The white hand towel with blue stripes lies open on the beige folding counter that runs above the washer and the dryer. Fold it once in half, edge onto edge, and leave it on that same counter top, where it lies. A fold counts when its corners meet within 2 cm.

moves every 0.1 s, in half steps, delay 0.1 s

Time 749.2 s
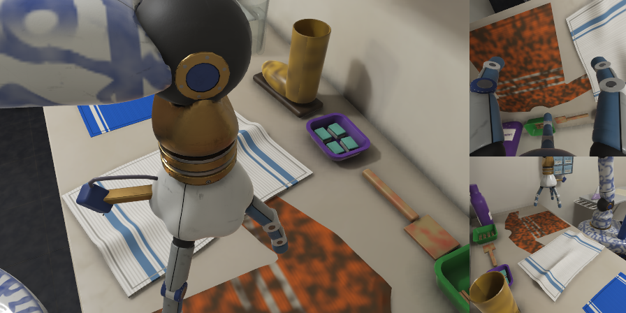C546 R495594303500600499535501594142t500418647i570540647m430540647e416532284

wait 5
Rt500501499i498499499m502499499
Rt500511503i487492504m513492504
Rt500513504i480488506m520488506
Rt500514503i480488504m520488504
Ri479488503m521488503
Rt500507500i479488500m521488500
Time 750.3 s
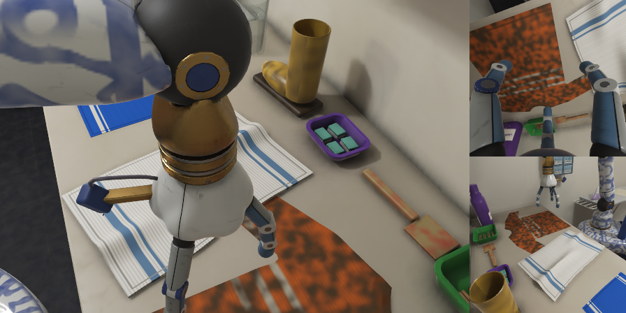C546 R495594303500600499535501594107t500433650i551529652m449529652e416532284

Rt500507500i480489499m520489499
Rt500508499i480489497m520489497
Rt500510499i482490497m518490497
Rt500512498i484491497m516491497
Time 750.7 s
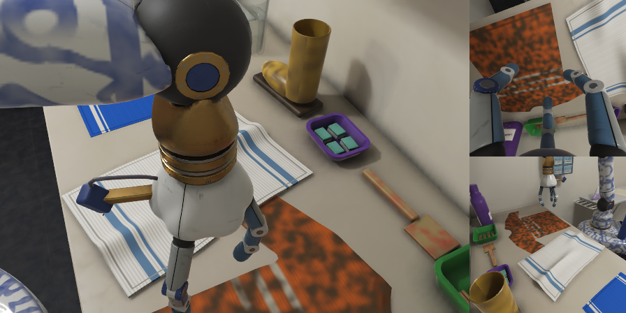C546 R495594303499600499535501594064t500442650i527516650m473516650e416532284

Rt500511497i486492496m514492496
Ri491494497m509494497
hold
hold
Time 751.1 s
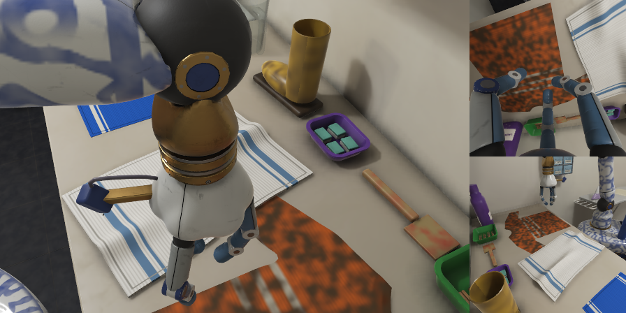C546 R495594303500600499535501594032t500454647i512507647m488507647e416532284

Rm501500500
R498500502500502500500i499500500
R481508512505508497500
R462516524510516494500
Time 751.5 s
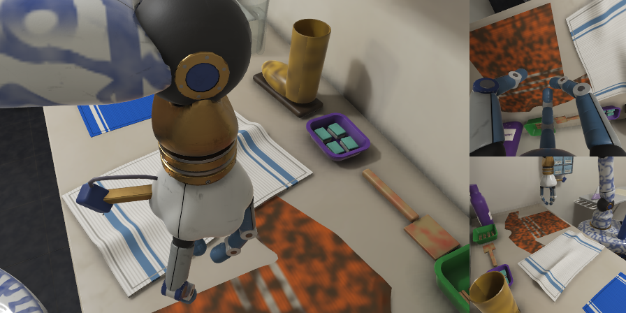C546 R494595304500600500537500593030t500455646i511506646m489506647e414531284

R448522534510518492500
R440528542512520492500
R433534547512520492500
R426540549512518492500
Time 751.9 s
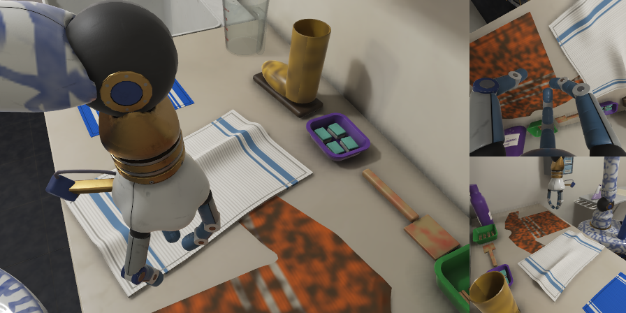C546 R483600312507599508550490586030t500455646i510506646m489506647e399528283

R427546552512518492500
R430550548512520492500
R433556545512520492500
R438560542512518492500
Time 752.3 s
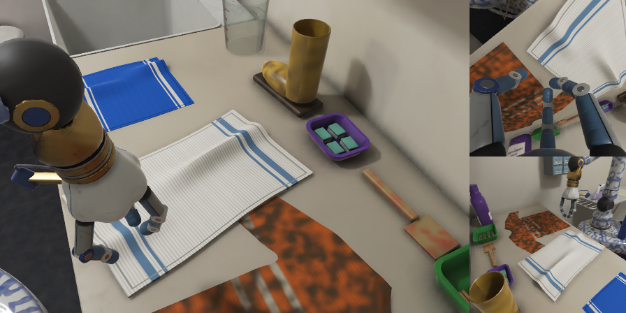C546 R465613325516598515562478575030t500455646i510506646m490506647e384528282

R447558536512518492500
R454552531512520492500
R464542523512518492500
R474530517511516494500
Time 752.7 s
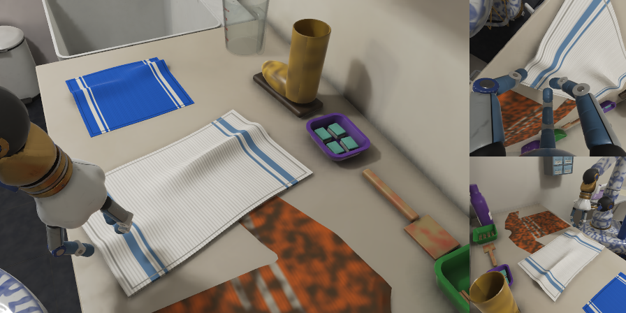C546 R455625332525595520570468563030t500455646i510506646m490506647e377529281

R486516507509510498500
hold
R500498500500500500500
hold
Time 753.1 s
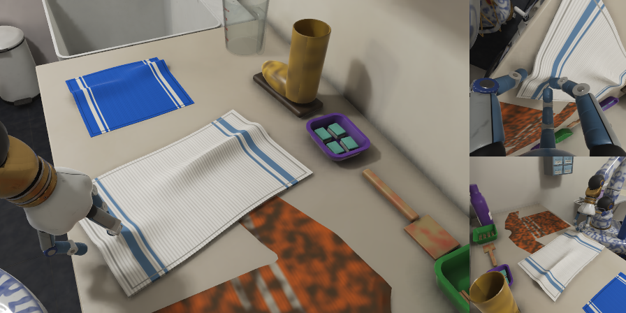C546 R453627333527594522573465559030t500455646i510506646m490506647e375530281

hold
hold
hold
hold
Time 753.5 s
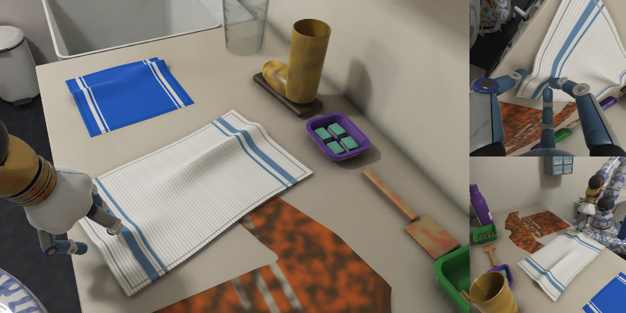C546 R453627333527594522573465559030t500455646i510506646m490506647e375530281

R506514501500502500500
R510528502
R510530502
R506526499
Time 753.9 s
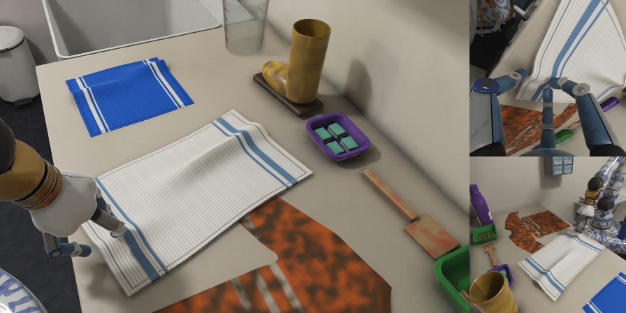C546 R455631334528594522573465558030t500455646i510506646m490506647e380529282

R502520498
R502514500
hold
hold
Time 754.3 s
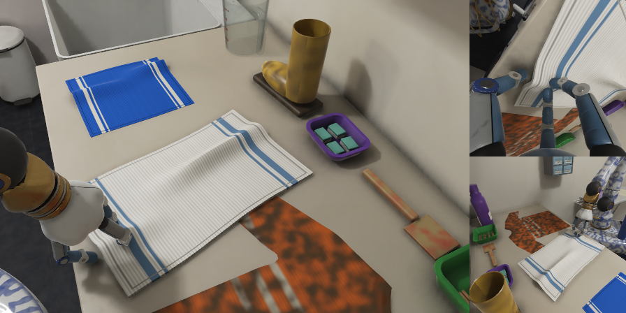C546 R455635334528594522573465558030t500455646i510506646m490506647e382529283

hold
hold
Rt500518501i498499500m502499500
Rt500513503
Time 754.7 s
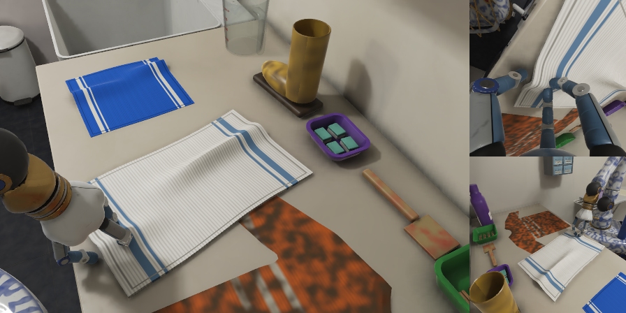C546 R455635334528594522573465558030t500455646i510506646m490506647e382529283

Rt500514503
Rt500517500
Rt500520497
Rt500521495
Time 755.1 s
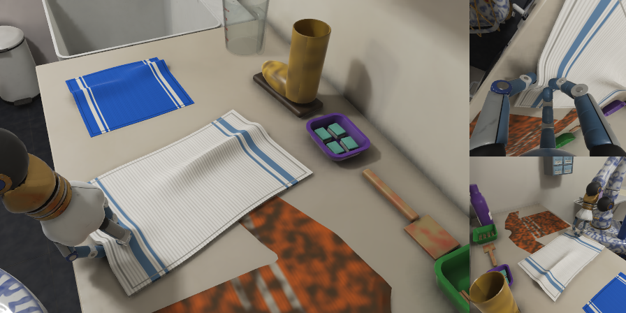C546 R455634334528594522573465558012t500477649i508505646m491505647e382529283

Rt500516495
hold
hold
hold
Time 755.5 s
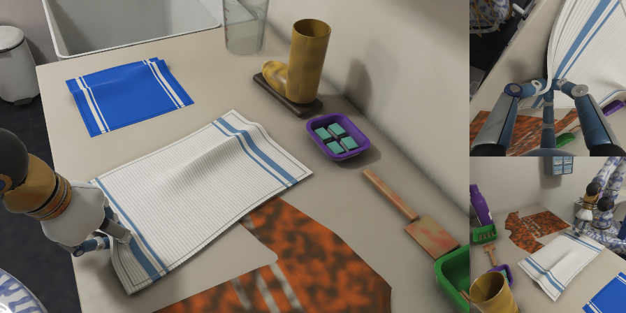C546 R456634334528594522573465558005t500490647i508507647m492507647e382529283

hold
hold
hold
hold
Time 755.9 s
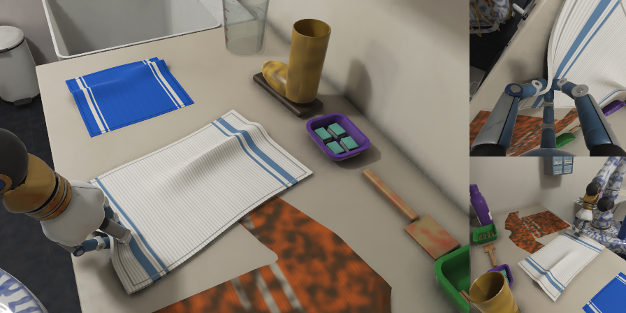C546 R455634334528594522573465558005t500490647i508507647m492507647e382529283

R502498500
R509486506500500502500
R518474512497500503500
R530466521495498505500
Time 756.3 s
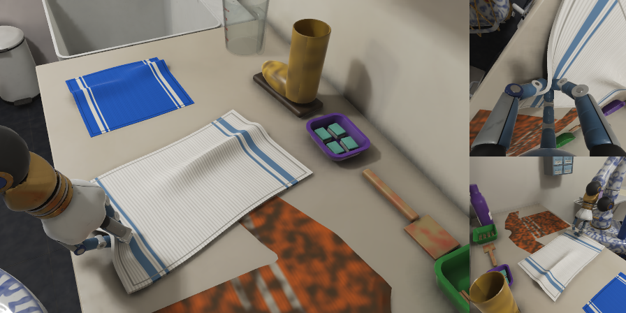C546 R457632334527594521574466558005t500490647i508507647m492507647e384529284

R537462526494498507500
R534470522494500507500
R523480515
R512490509500500502500
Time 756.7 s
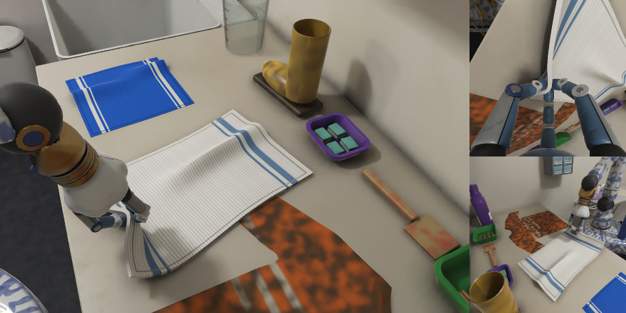C546 R464625339522596518575472560005t500490647i508507647m492507647e392528285

hold
R500500500
hold
hold
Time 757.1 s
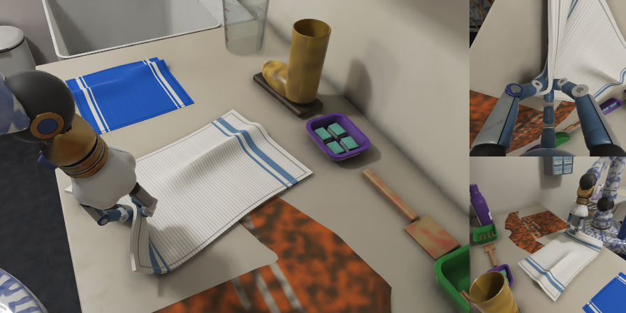C546 R465625340522596518575472560005t500490647i508507647m492507647e392528285

hold
hold
hold
hold
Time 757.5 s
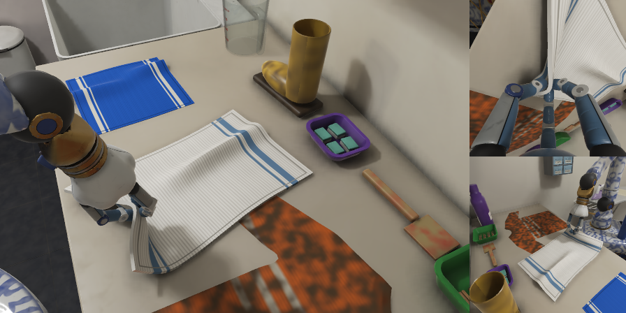C546 R465625340522596518575472560005t500490647i508507647m492507647e392528285

R514490513
R529480527502500498500
R545474538503500495500
R553468546503500495500
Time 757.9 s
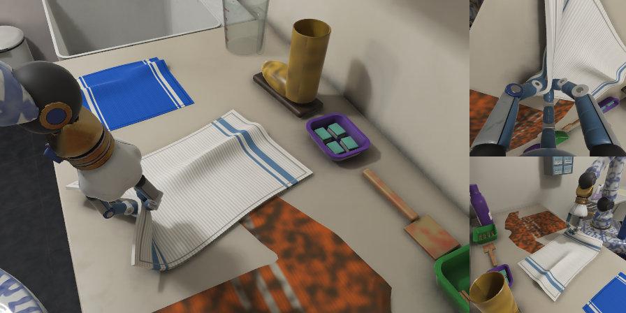C546 R469622344523596518574471560005t500490647i508507647m492507647e398528286

R556468551505500495500
R555472549505500495500
R543476538
R531484527503500497500
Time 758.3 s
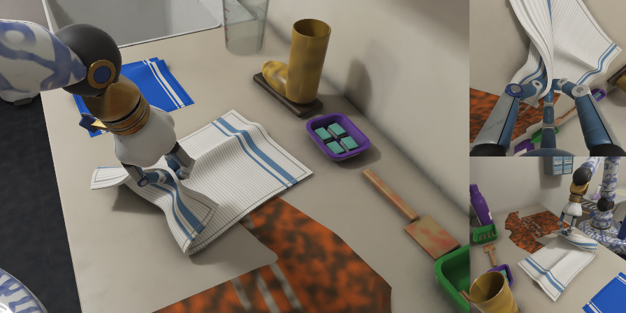C546 R481616354525594521574467559005t500491647i508507647m492507647e410530289

R516492512
R503498503
R500498500
hold
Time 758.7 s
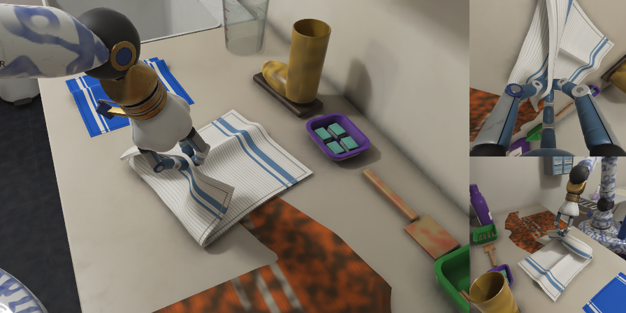C546 R484614357527594522573466559005t500491647i508507647m492507647e411531289

hold
hold
hold
hold
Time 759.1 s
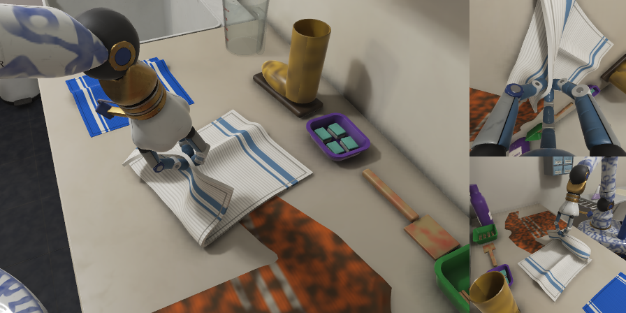C546 R484614357527594522573466559005t500491647i508507647m492507647e411531289

hold
hold
hold
hold
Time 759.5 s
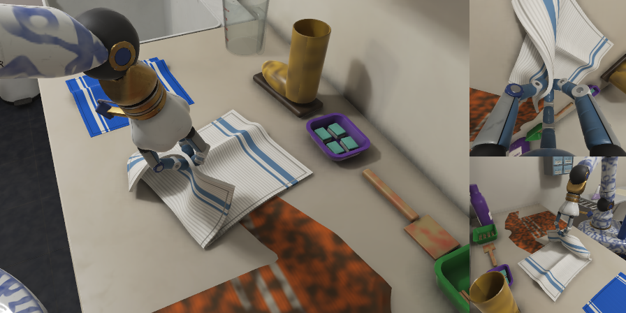C546 R484614357527594522573466559005t500491647i508507647m492507647e411531289

hold
hold
hold
hold
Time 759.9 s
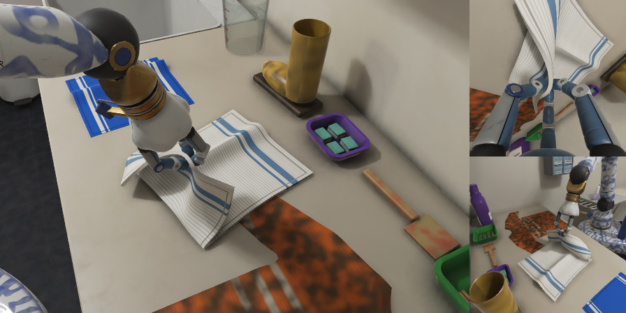C546 R484614357527594522573466559005t500491647i508507647m492507647e411531289

hold
hold
hold
hold
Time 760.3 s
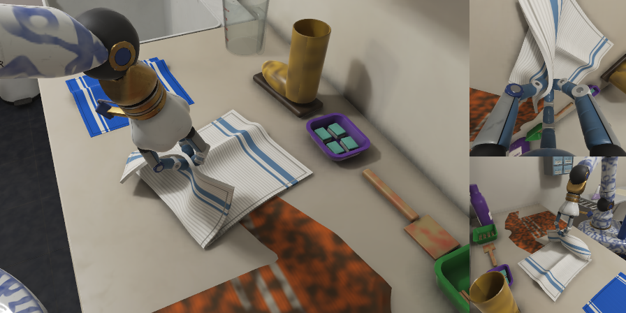C546 R484614357527594522573466559005t500491647i508507647m492507647e411531289

hold
hold
hold
hold
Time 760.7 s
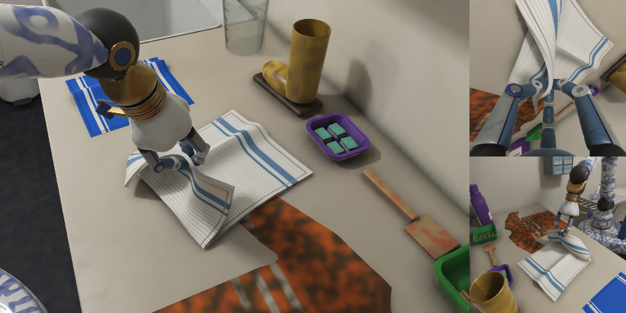C546 R484614357527594522573466559005t500491647i508507647m492507647e411531289

hold
hold
hold
hold
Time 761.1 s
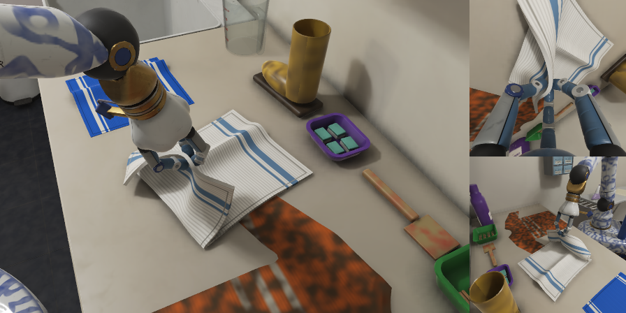C546 R484614357527594522573466559005t500491647i508507647m492507647e411531289

hold
hold
hold
hold
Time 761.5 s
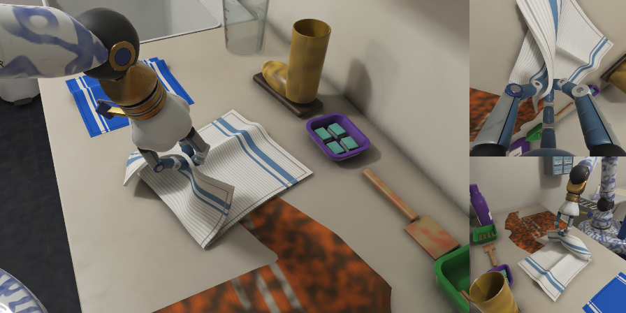C546 R484614357527594522573466559005t500491647i508507647m492507647e411531289

hold
hold
hold
R506504510496508499500
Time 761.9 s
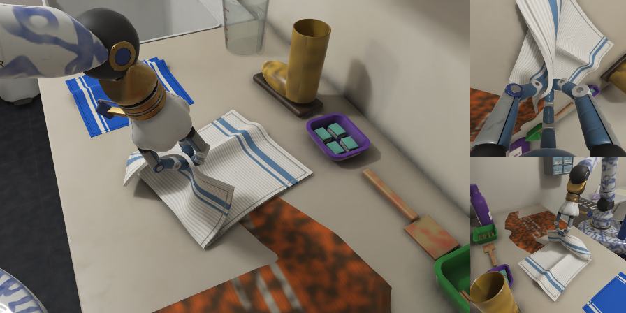C546 R484614357527594522573466559005t500491647i508507647m492507647e411531289

R514508519491516496500
R521512527489520496500
R524510530489524496500
R526510530489528494500
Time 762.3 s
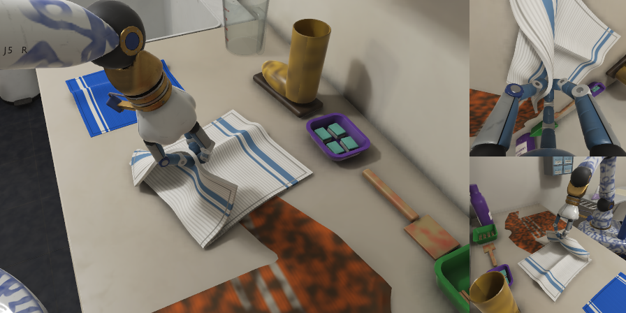C546 R489616362531594510580468550005t500491647i508507647m492507647e419534296

R527510528491528492500
R527508524493528492500
R528506520494528490500
R523504517496522491500
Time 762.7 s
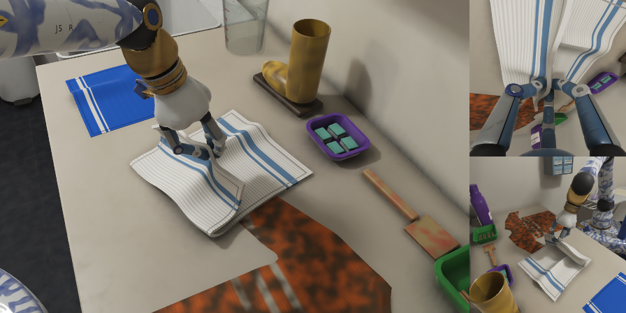C546 R494618367536593498587467536005t500491647i509507647m492508647e426539305

R516502512499514494500
R509502504499506496500
R502500500
hold
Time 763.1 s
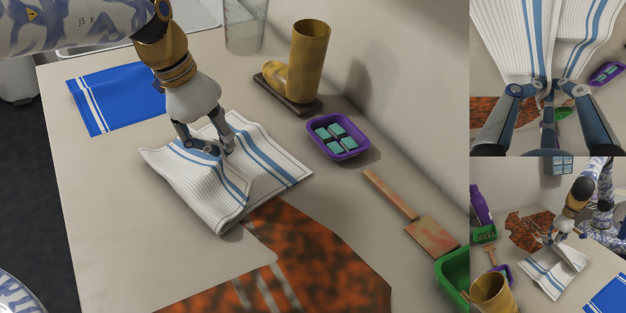C546 R498619368540592493589464528005t500491647i509507647m492508647e427541308

hold
hold
R500500500
hold
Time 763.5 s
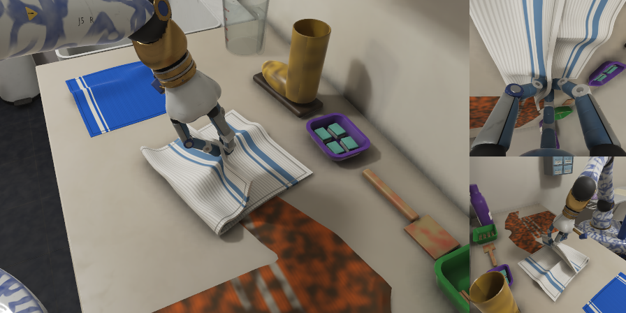C546 R498618369540591493589463528005t500491647i509507647m492508647e427541308

hold
hold
hold
hold
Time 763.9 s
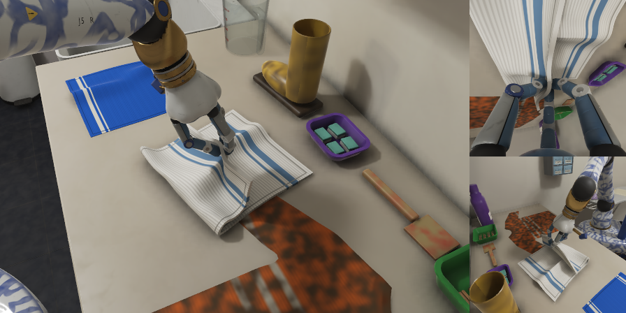C546 R498619369540591493589463528005t500491647i509507647m492508647e427541308

hold
hold
hold
hold
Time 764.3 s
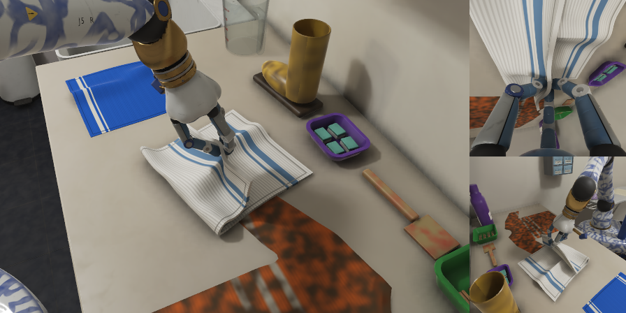C546 R498619369540591493589463528005t500491647i509507647m492508647e427541308

hold
hold
hold
hold
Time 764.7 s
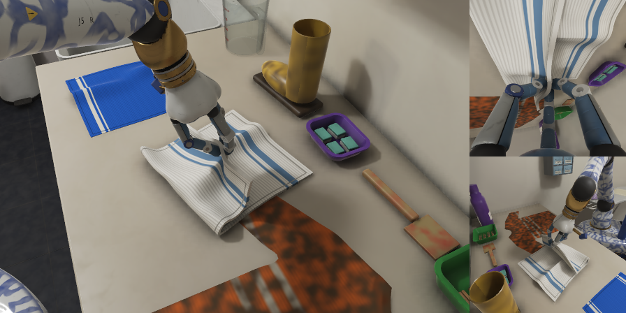C546 R498619369540591493589463528005t500491647i509507647m492508647e427541308

R506474501505494495500
R514448503508486491500
R523446507506486489500
R535458518504488491500
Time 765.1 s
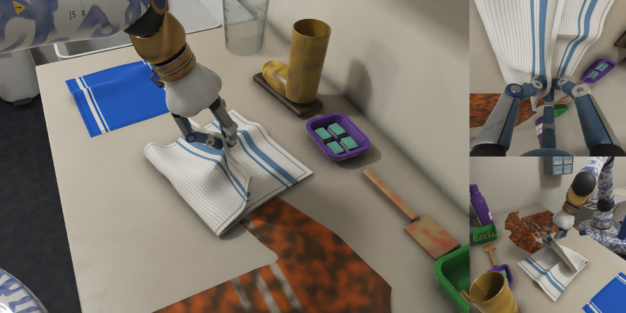C546 R500611369544590499585459533005t500491646i509507647m492508647e425539305

R549480529499492494500
R556502535493496496500
R548516533491498496500
R537518526491500496500
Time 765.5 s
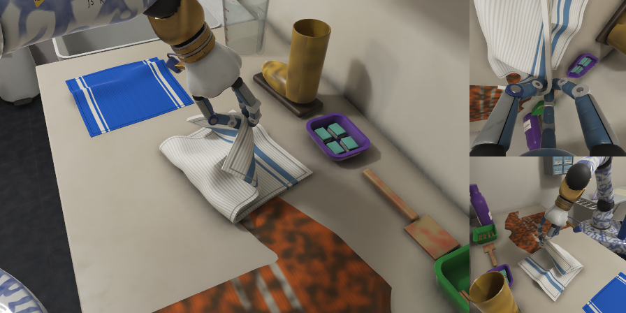C546 R512609377548588498581457539005t500491646i509508647m492508647e433546312

R517510514
R507504504
R500500498
hold
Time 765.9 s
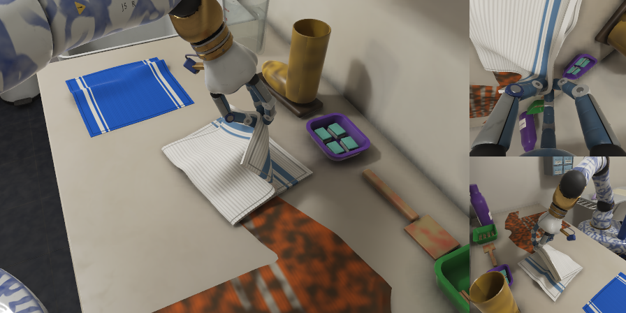C546 R514611378548587496581457539005t500491646i509508647m492508647e435549315

hold
hold
hold
hold
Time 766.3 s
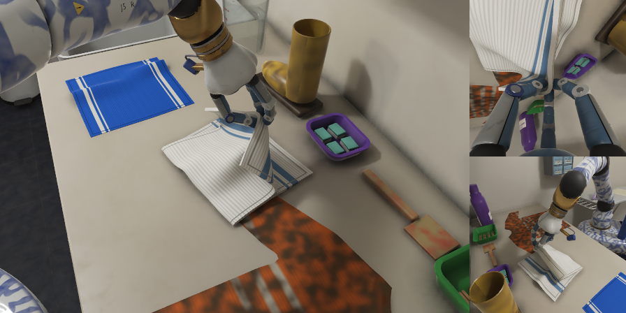C546 R514611378549587496581456539005t500491646i509508647m492508647e435549315

hold
hold
hold
hold
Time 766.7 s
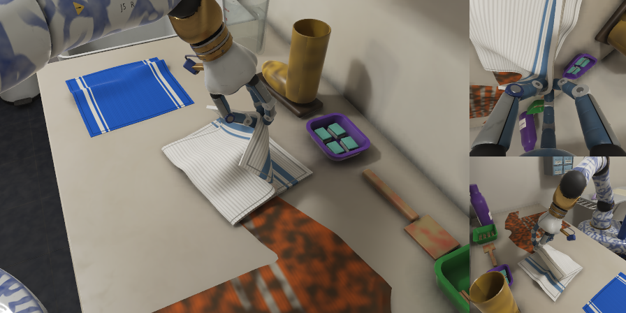C546 R514611378549587496581456539005t500491646i509508647m492508647e435549315

hold
hold
hold
hold
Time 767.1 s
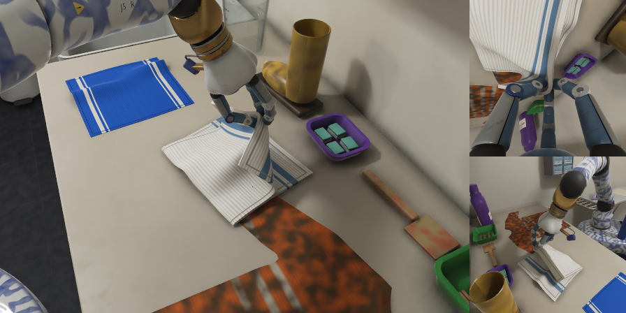C546 R514611378549587496581456539005t500491646i509508647m492508647e435549315

hold
hold
hold
hold
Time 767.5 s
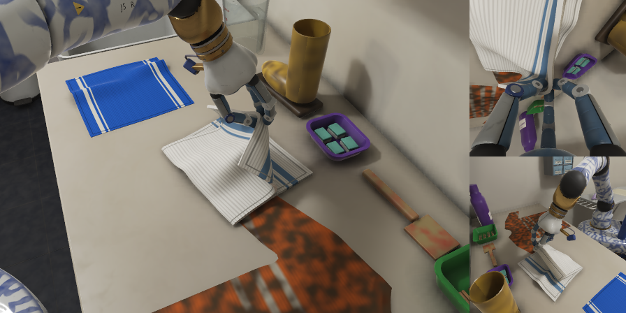C546 R514611378549587496581456539005t500491646i509508647m492508647e435549315

hold
hold
hold
hold
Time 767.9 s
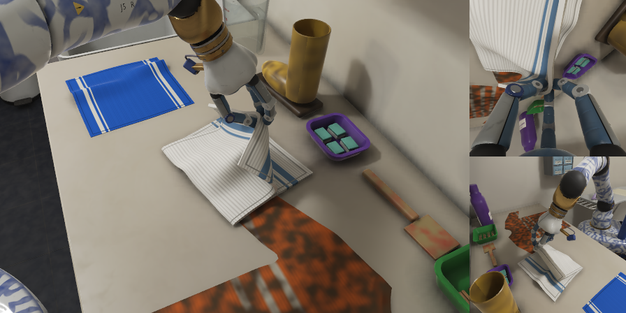C546 R514611378549587496581456539005t500491646i509508647m492508647e435549315

R500500500502500502500
R502504500510500510500
R504508499519504518500
R508514500524506522500
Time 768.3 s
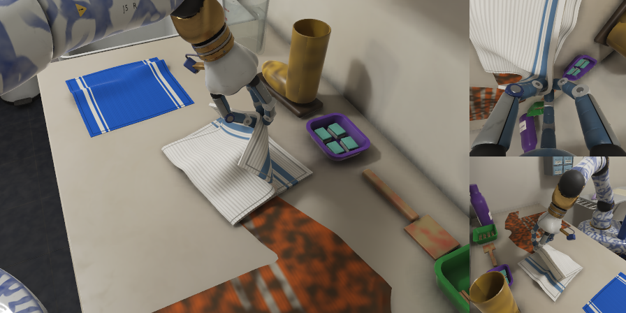C546 R515612378542591502585460535005t500491646i509507647m492508647e437549313

R511522504526508522500
R513528507519510514500
R514534511513512507500
R515540524505518495500
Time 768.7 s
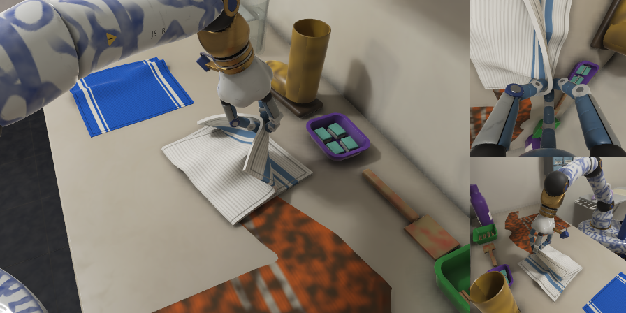C546 R517617380533594513591465524005t500491646i509507647m492508647e443552311

R519548533498522483500
R521552535492518482500
R522554531486510487500
R518546520487504493500
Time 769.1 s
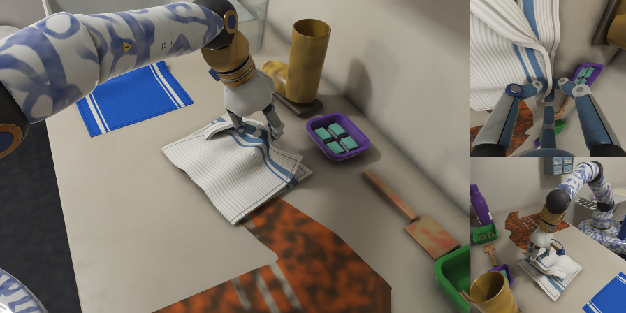C546 R522629387543590503589457513005t500491646i509507647m492508647e444561323

R510532510490502498500
R506516501494502501500
R502506502498500500500
hold
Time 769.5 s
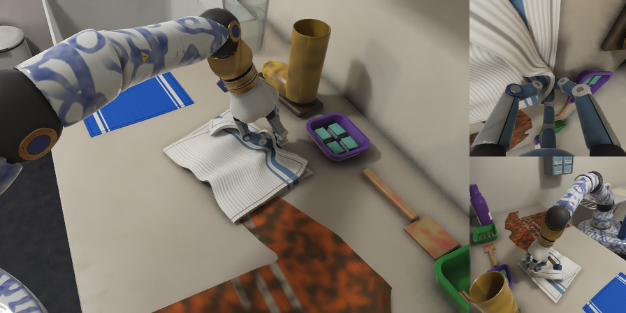C546 R524634388543590498590458514005t500491646i509507647m492508647e445566327

hold
hold
hold
hold
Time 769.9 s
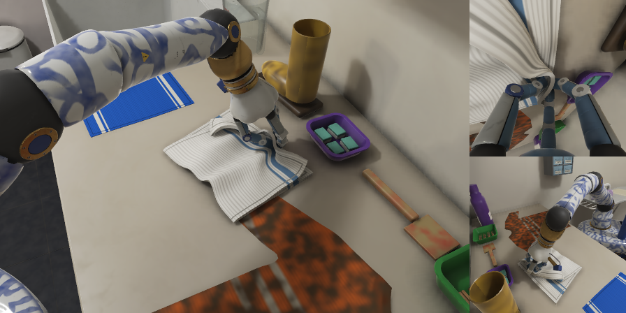C546 R523634388543590498589457515005t500491646i509507647m492508647e445566327

hold
hold
hold
hold
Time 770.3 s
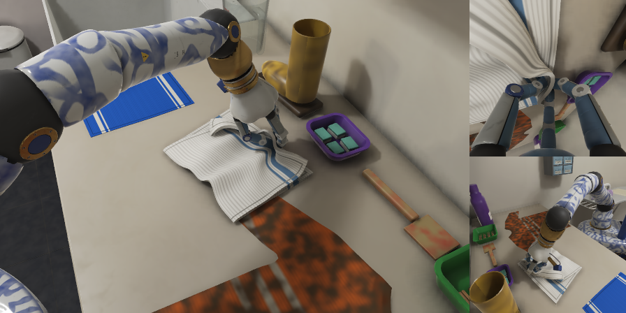C546 R523634388543590498589457515005t500491646i509507647m492508647e445566327

R500498498
R499494496505496503500
R497490493513492505500
R498488491519490506500
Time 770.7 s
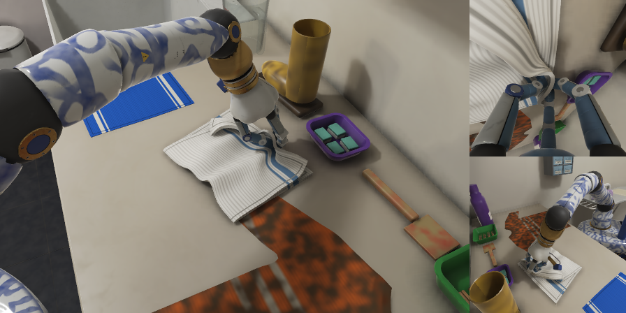C546 R523633388542591502589458515005t500491646i509507647m492508647e445563323

R496484489523486509500
R497482487527484510500
R497482487526484512500
R496484489526484512500
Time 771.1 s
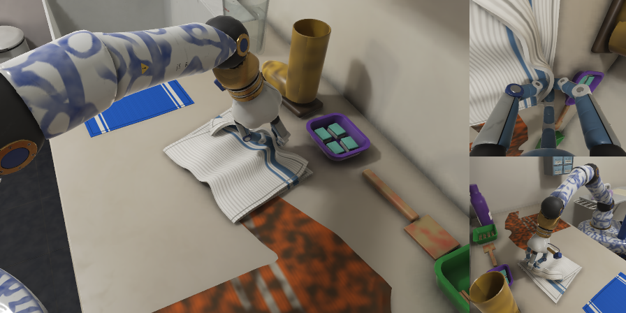C546 R522630386535591522590461517005t500491646i509507647m492508647e447557311

R498484489526484512500
R499484487526484514500
R498486489524484513500
R500490492518488512500
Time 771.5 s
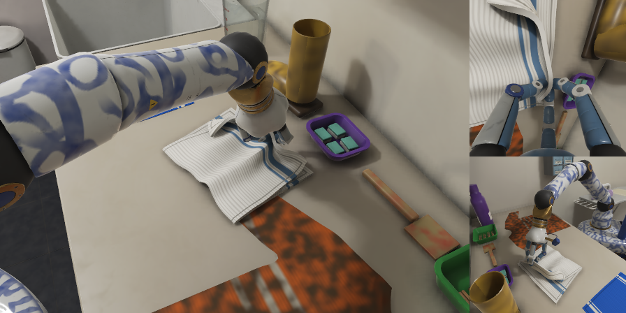C546 R521626385522587544591466522005t500491646i509507647m492508647e452556299

R499492494512492509500
R498496498507494506500
hold
R500500500502500500500
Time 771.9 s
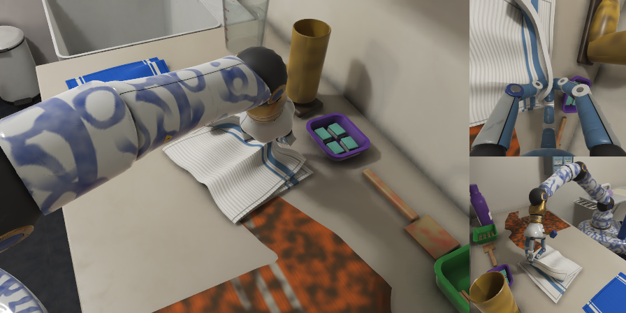C546 R521625384516585550592468524005t500491646i509507647m492508647e454557295

hold
hold
hold
hold
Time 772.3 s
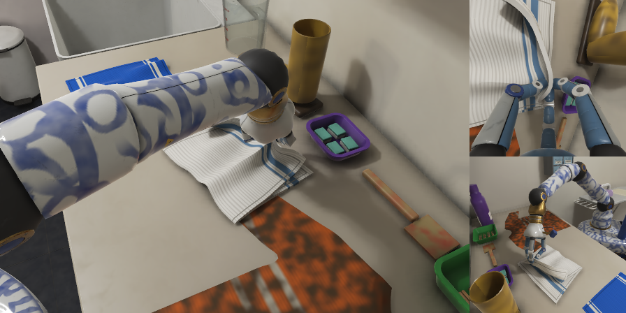C546 R521625384517585551592468523005t500491646i509507647m492508647e454557295

hold
hold
hold
hold
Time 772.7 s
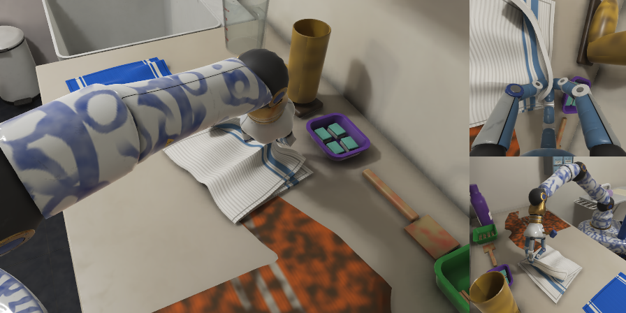C546 R521625384517585551592468523005t500491646i509507647m492508647e454557295

hold
hold
hold
hold
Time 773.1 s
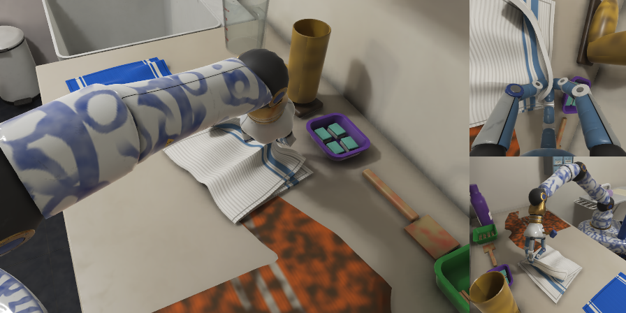C546 R521625384517585551592468523005t500491646i509507647m492508647e454557295

R500500502497508497500
R499500504493518494500
R495500505489526494500
R497502505487530493500
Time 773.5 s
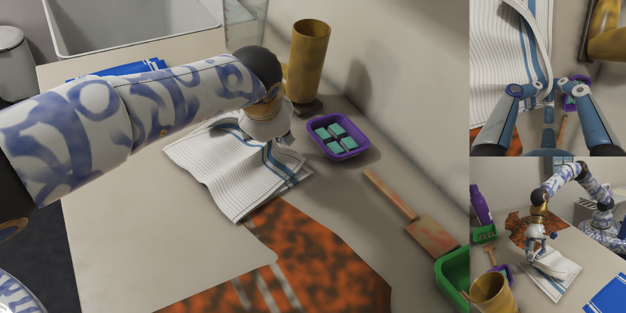C546 R521625384525586544593466514005t500491646i509507647m492508647e450554299

R498502508485532493500
R498502508485534493500
R498500508485534493500
R498500508485534493500
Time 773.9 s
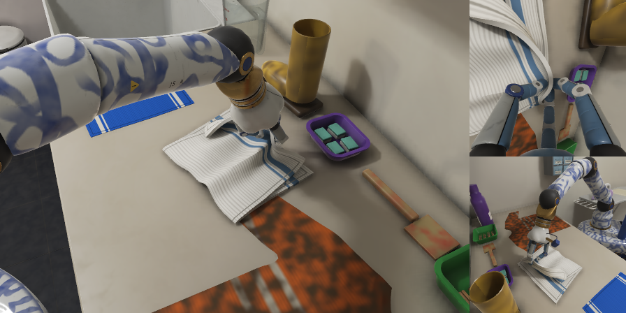C546 R521626385537588529593463497005t500491646i510507647m492508647e443552310

R498502508485534495500
R498502508484532497500
R501502506486526497500
R501502504490518498500
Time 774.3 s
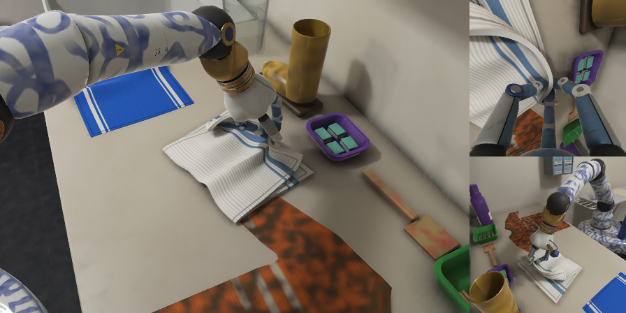C546 R521626386544589510589458479005t500491646i510507647m492508647e440556321

hold
hold
hold
hold
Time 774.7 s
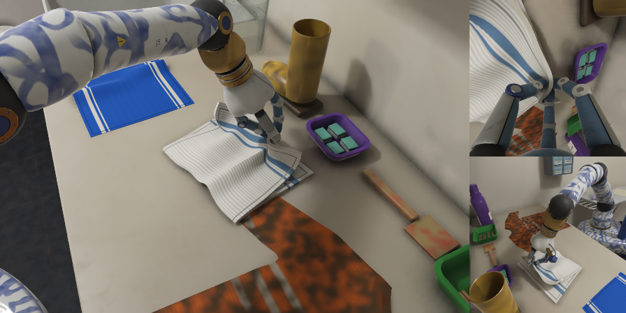C546 R521627386545589504587457476005t500491646i510507647m492508647e440557323

hold
hold
hold
hold
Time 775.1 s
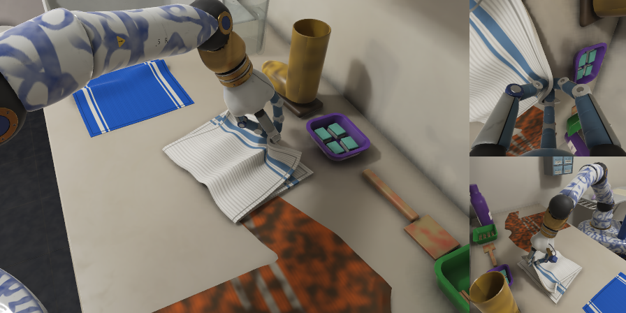C546 R521627387545589504587457476005t500491646i510507647m492508647e440557323

hold
R497506505500496502500
R496514511499492504500
R497518512497488505500
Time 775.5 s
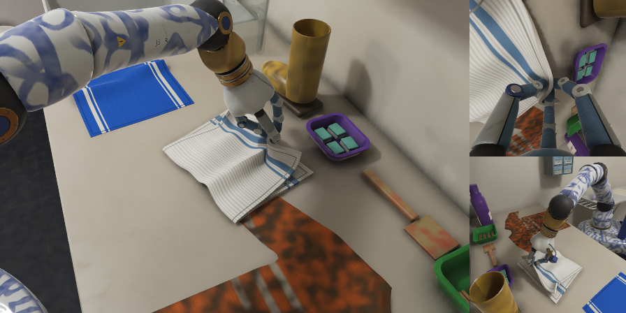C546 R521628387544590505588458478005t500491646i510507647m492508647e441558324

R500520508496484507500
R501520506496480509500
R501518504494478509500
R503514503494482507500
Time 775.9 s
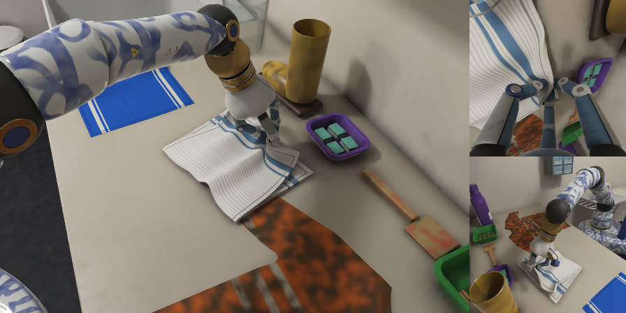C546 R521632390537593508593463493005t500491646i509508647m492508647e444562324

R502510500497488505500
hold
hold
hold
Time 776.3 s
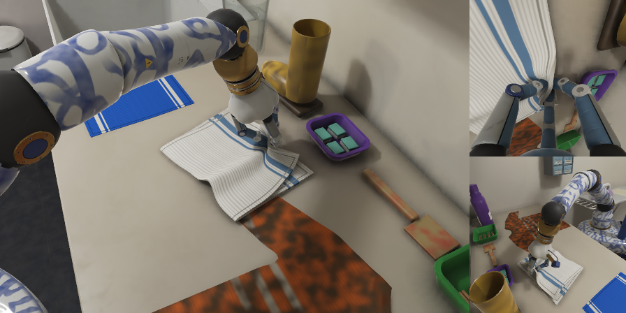C546 R521634390534594508594466499005t500491646i509508647m492508647e446564324

hold
hold
hold
hold
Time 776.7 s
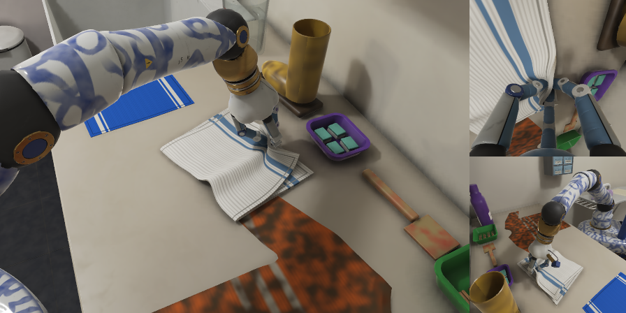C546 R521634390534594508594466499005t500491646i509508647m492508647e446564324

hold
hold
R500500500500492502500
R500500500498484502500
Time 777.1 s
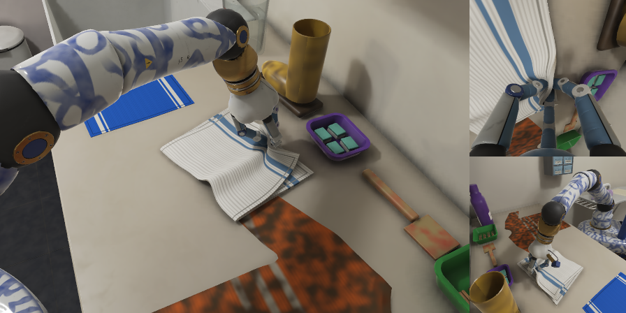C546 R521634390534594508594466499005t500491646i509508647m492508647e446564324

R502500498495480503500
R500500500495476503500
R500500500497474503500
R500500498495472503500
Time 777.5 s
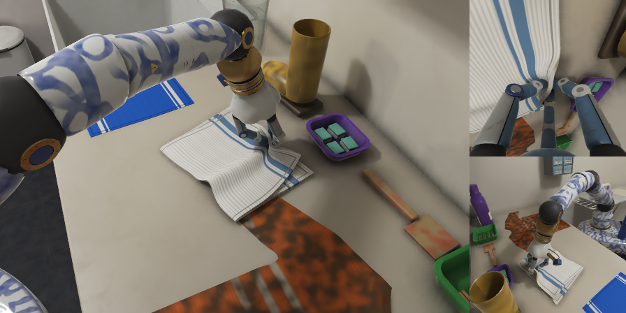C546 R521634390530595511593468516005t500491646i509508647m492508647e448565322

R502500500495472503500
R502500500495474503500
R500500498495480503500
R500500500498486502500
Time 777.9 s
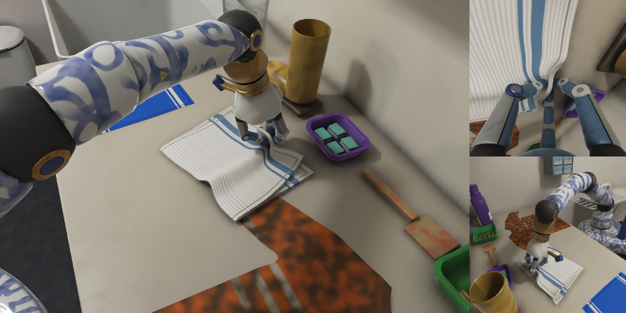C546 R521634390525596513588472537005t500492646i509508647m491508647e451567321

hold
R500498500500498500500
hold
hold
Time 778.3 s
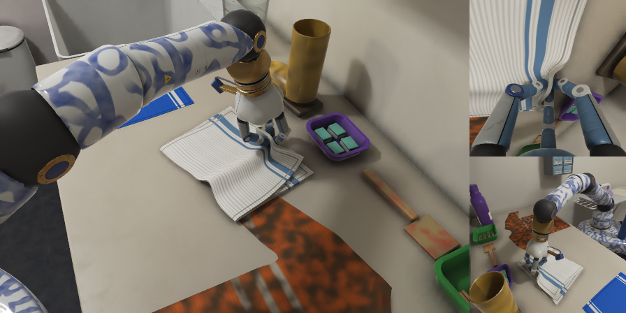C546 R521634390525596514587472540005t500491646i509508647m491508647e451568321

R501496496493510496500
R503494495485518493500
R503494497483518492500
R503494495485514495500
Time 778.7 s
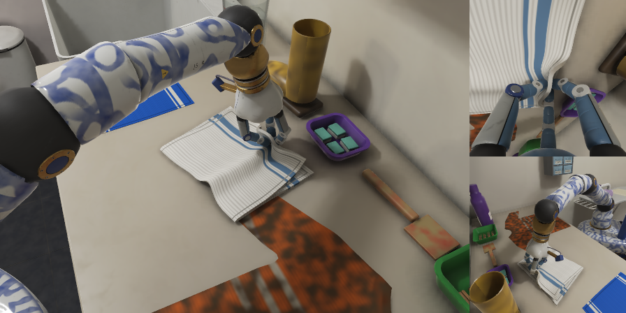C546 R521633389528596505589472535005t500492646i509508647m491508647e449570326

R503498495492502498500
R503504495500490502500
R505506495505484503500
R502506498507482504500
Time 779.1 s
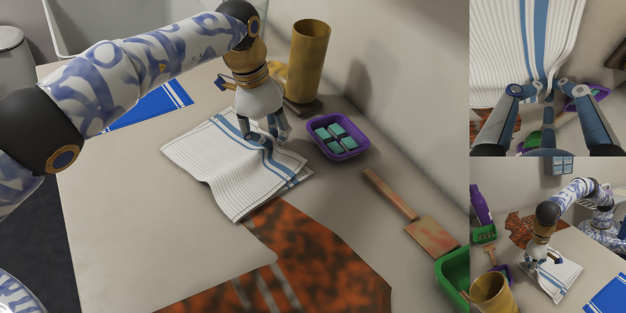C546 R522633388529596501589473537005t500491646i509508647m491508647e450571326

R500502500505488503500
R500500500
hold
hold
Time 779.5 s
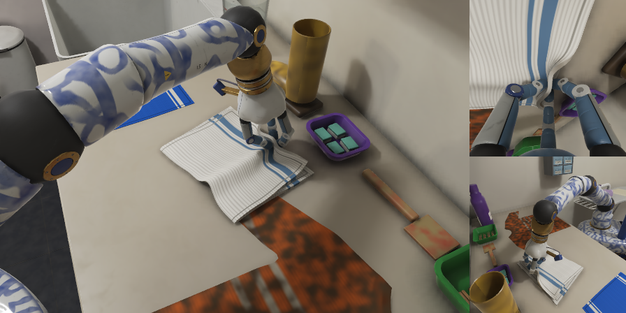C546 R522634388527596506586473543005t500491646i509508647m491508647e451570324

hold
Rt500496500i502498499m498499499
Rt500488500i508501499m492501499
Rt500482500i514504499m487504499
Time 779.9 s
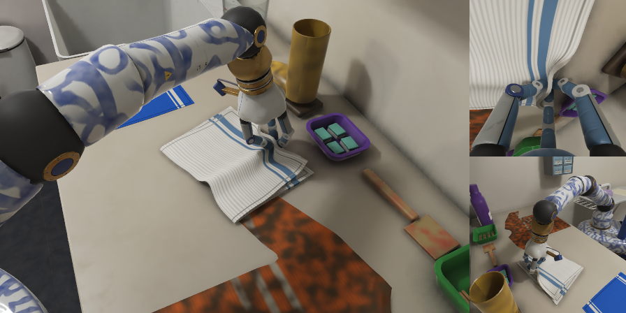C546 R522634388527596506586473542007t500490646i510507647m490507647e451570324

Rt500486500i511505500m490505500
Rt500495500i505503500m495503500
Rt500501501
Rt500505499i493497498m506497498
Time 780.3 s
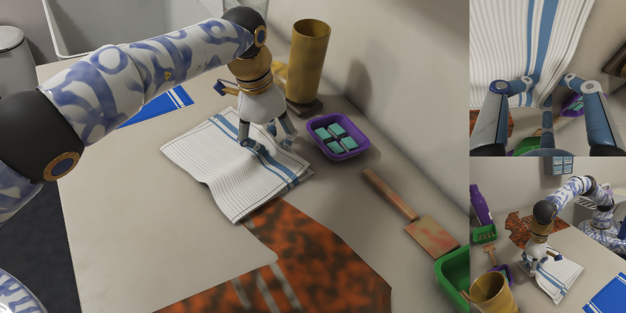C546 R522634388527596506586473542031t500475646i520511646m480511646e451570324

Rt500511496i485492493m515492493
Rt500516493i479488489m521488489
Rt500497501i505503502m495503502
R502498500t500491504i512507506m488507506
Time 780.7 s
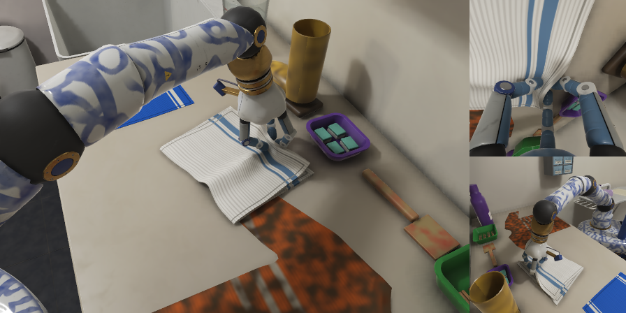C546 R522634388527596506586473542003t500487642i507504640m493504640e451570324

R509498508t500489505i516509507m485509507
R519498516t500496502i507504503m493504503
R526494520i502501500m498501500
R526490522t500501499
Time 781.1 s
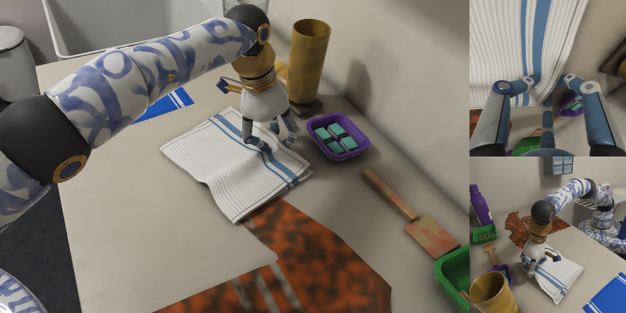C546 R525633390527596506587473542032t500476647i521512647m479512647e452579329

R514488511e498606557
R503494503e494562529
R500496498e496520509
Re498504502
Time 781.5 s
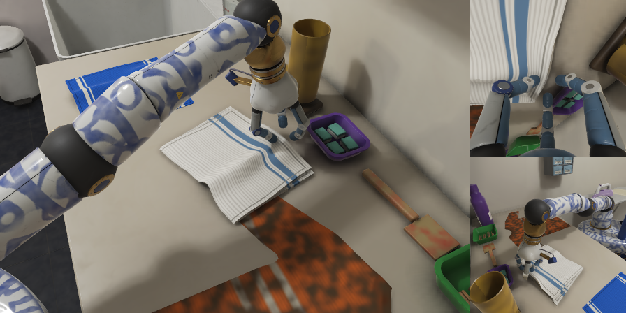C546 R528632392527596507587473542030t500477646i520512646m480511646e452593337

hold
hold
R495478495e499452477
R488454489e495422466
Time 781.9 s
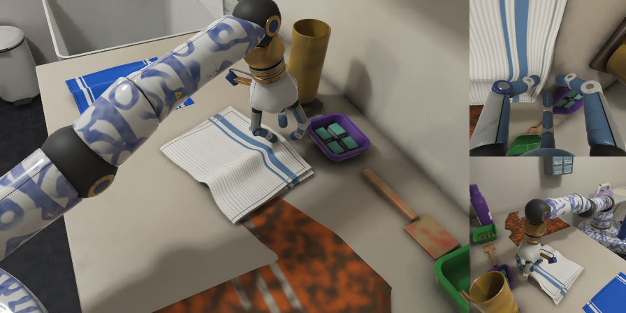C546 R528631392527596506587473542030t500477646i520512646m480511646e452589335

R478428481
R468416477
R458410466
R450414458
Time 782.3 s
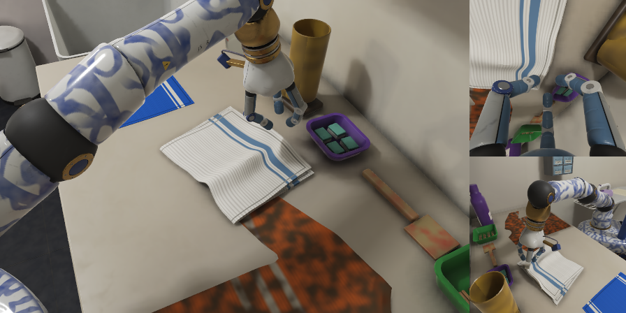C546 R523615388527596506586473542030t500477646i520512646m480511646e448569326

R444424455
R446436456
R457452462
R467468472
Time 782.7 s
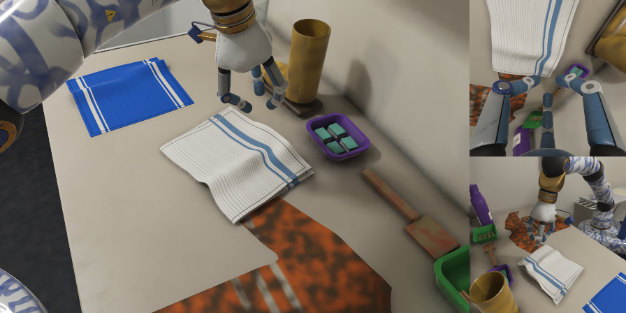C546 R511599379528596507586472542030t500477646i520511646m480511646e439551314

R482484488
R495494497
hold
hold
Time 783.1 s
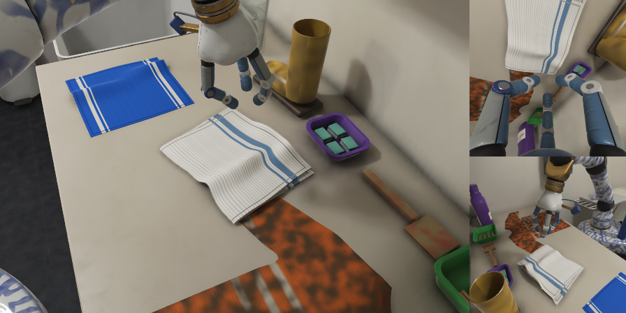C546 R508596376527596506586473542030t500477646i520511646m480511646e437548312

hold
hold
hold
hold
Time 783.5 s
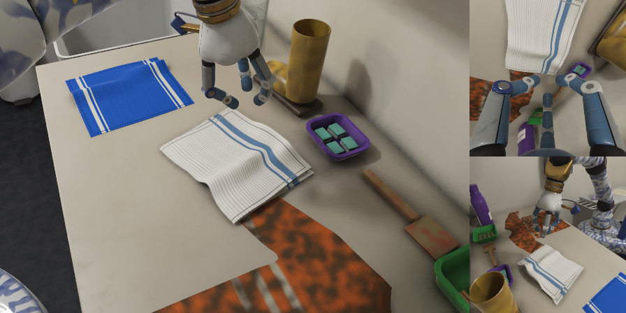C546 R508596376527596506587473542030t500477646i520511646m480511646e437549312

hold
hold
hold
hold
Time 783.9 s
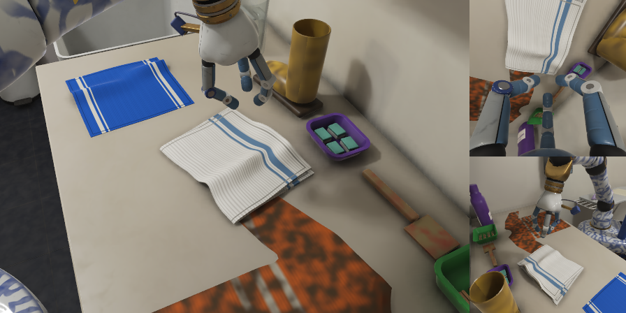C546 R508597376527596506587473542030t500477646i520511646m480511646e437549312

hold
hold
hold
hold
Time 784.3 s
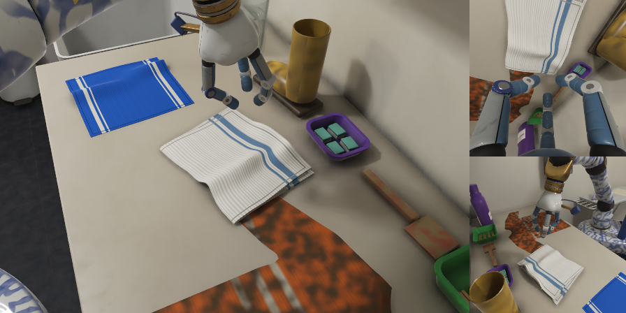C546 R508597376527596506587473542030t500477646i520511646m480511646e437549312

hold
hold
hold
hold
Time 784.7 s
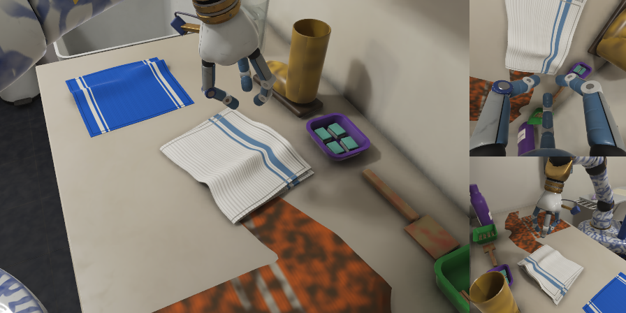C546 R508597376527596506587473542030t500477646i520511646m480511646e437549312

done
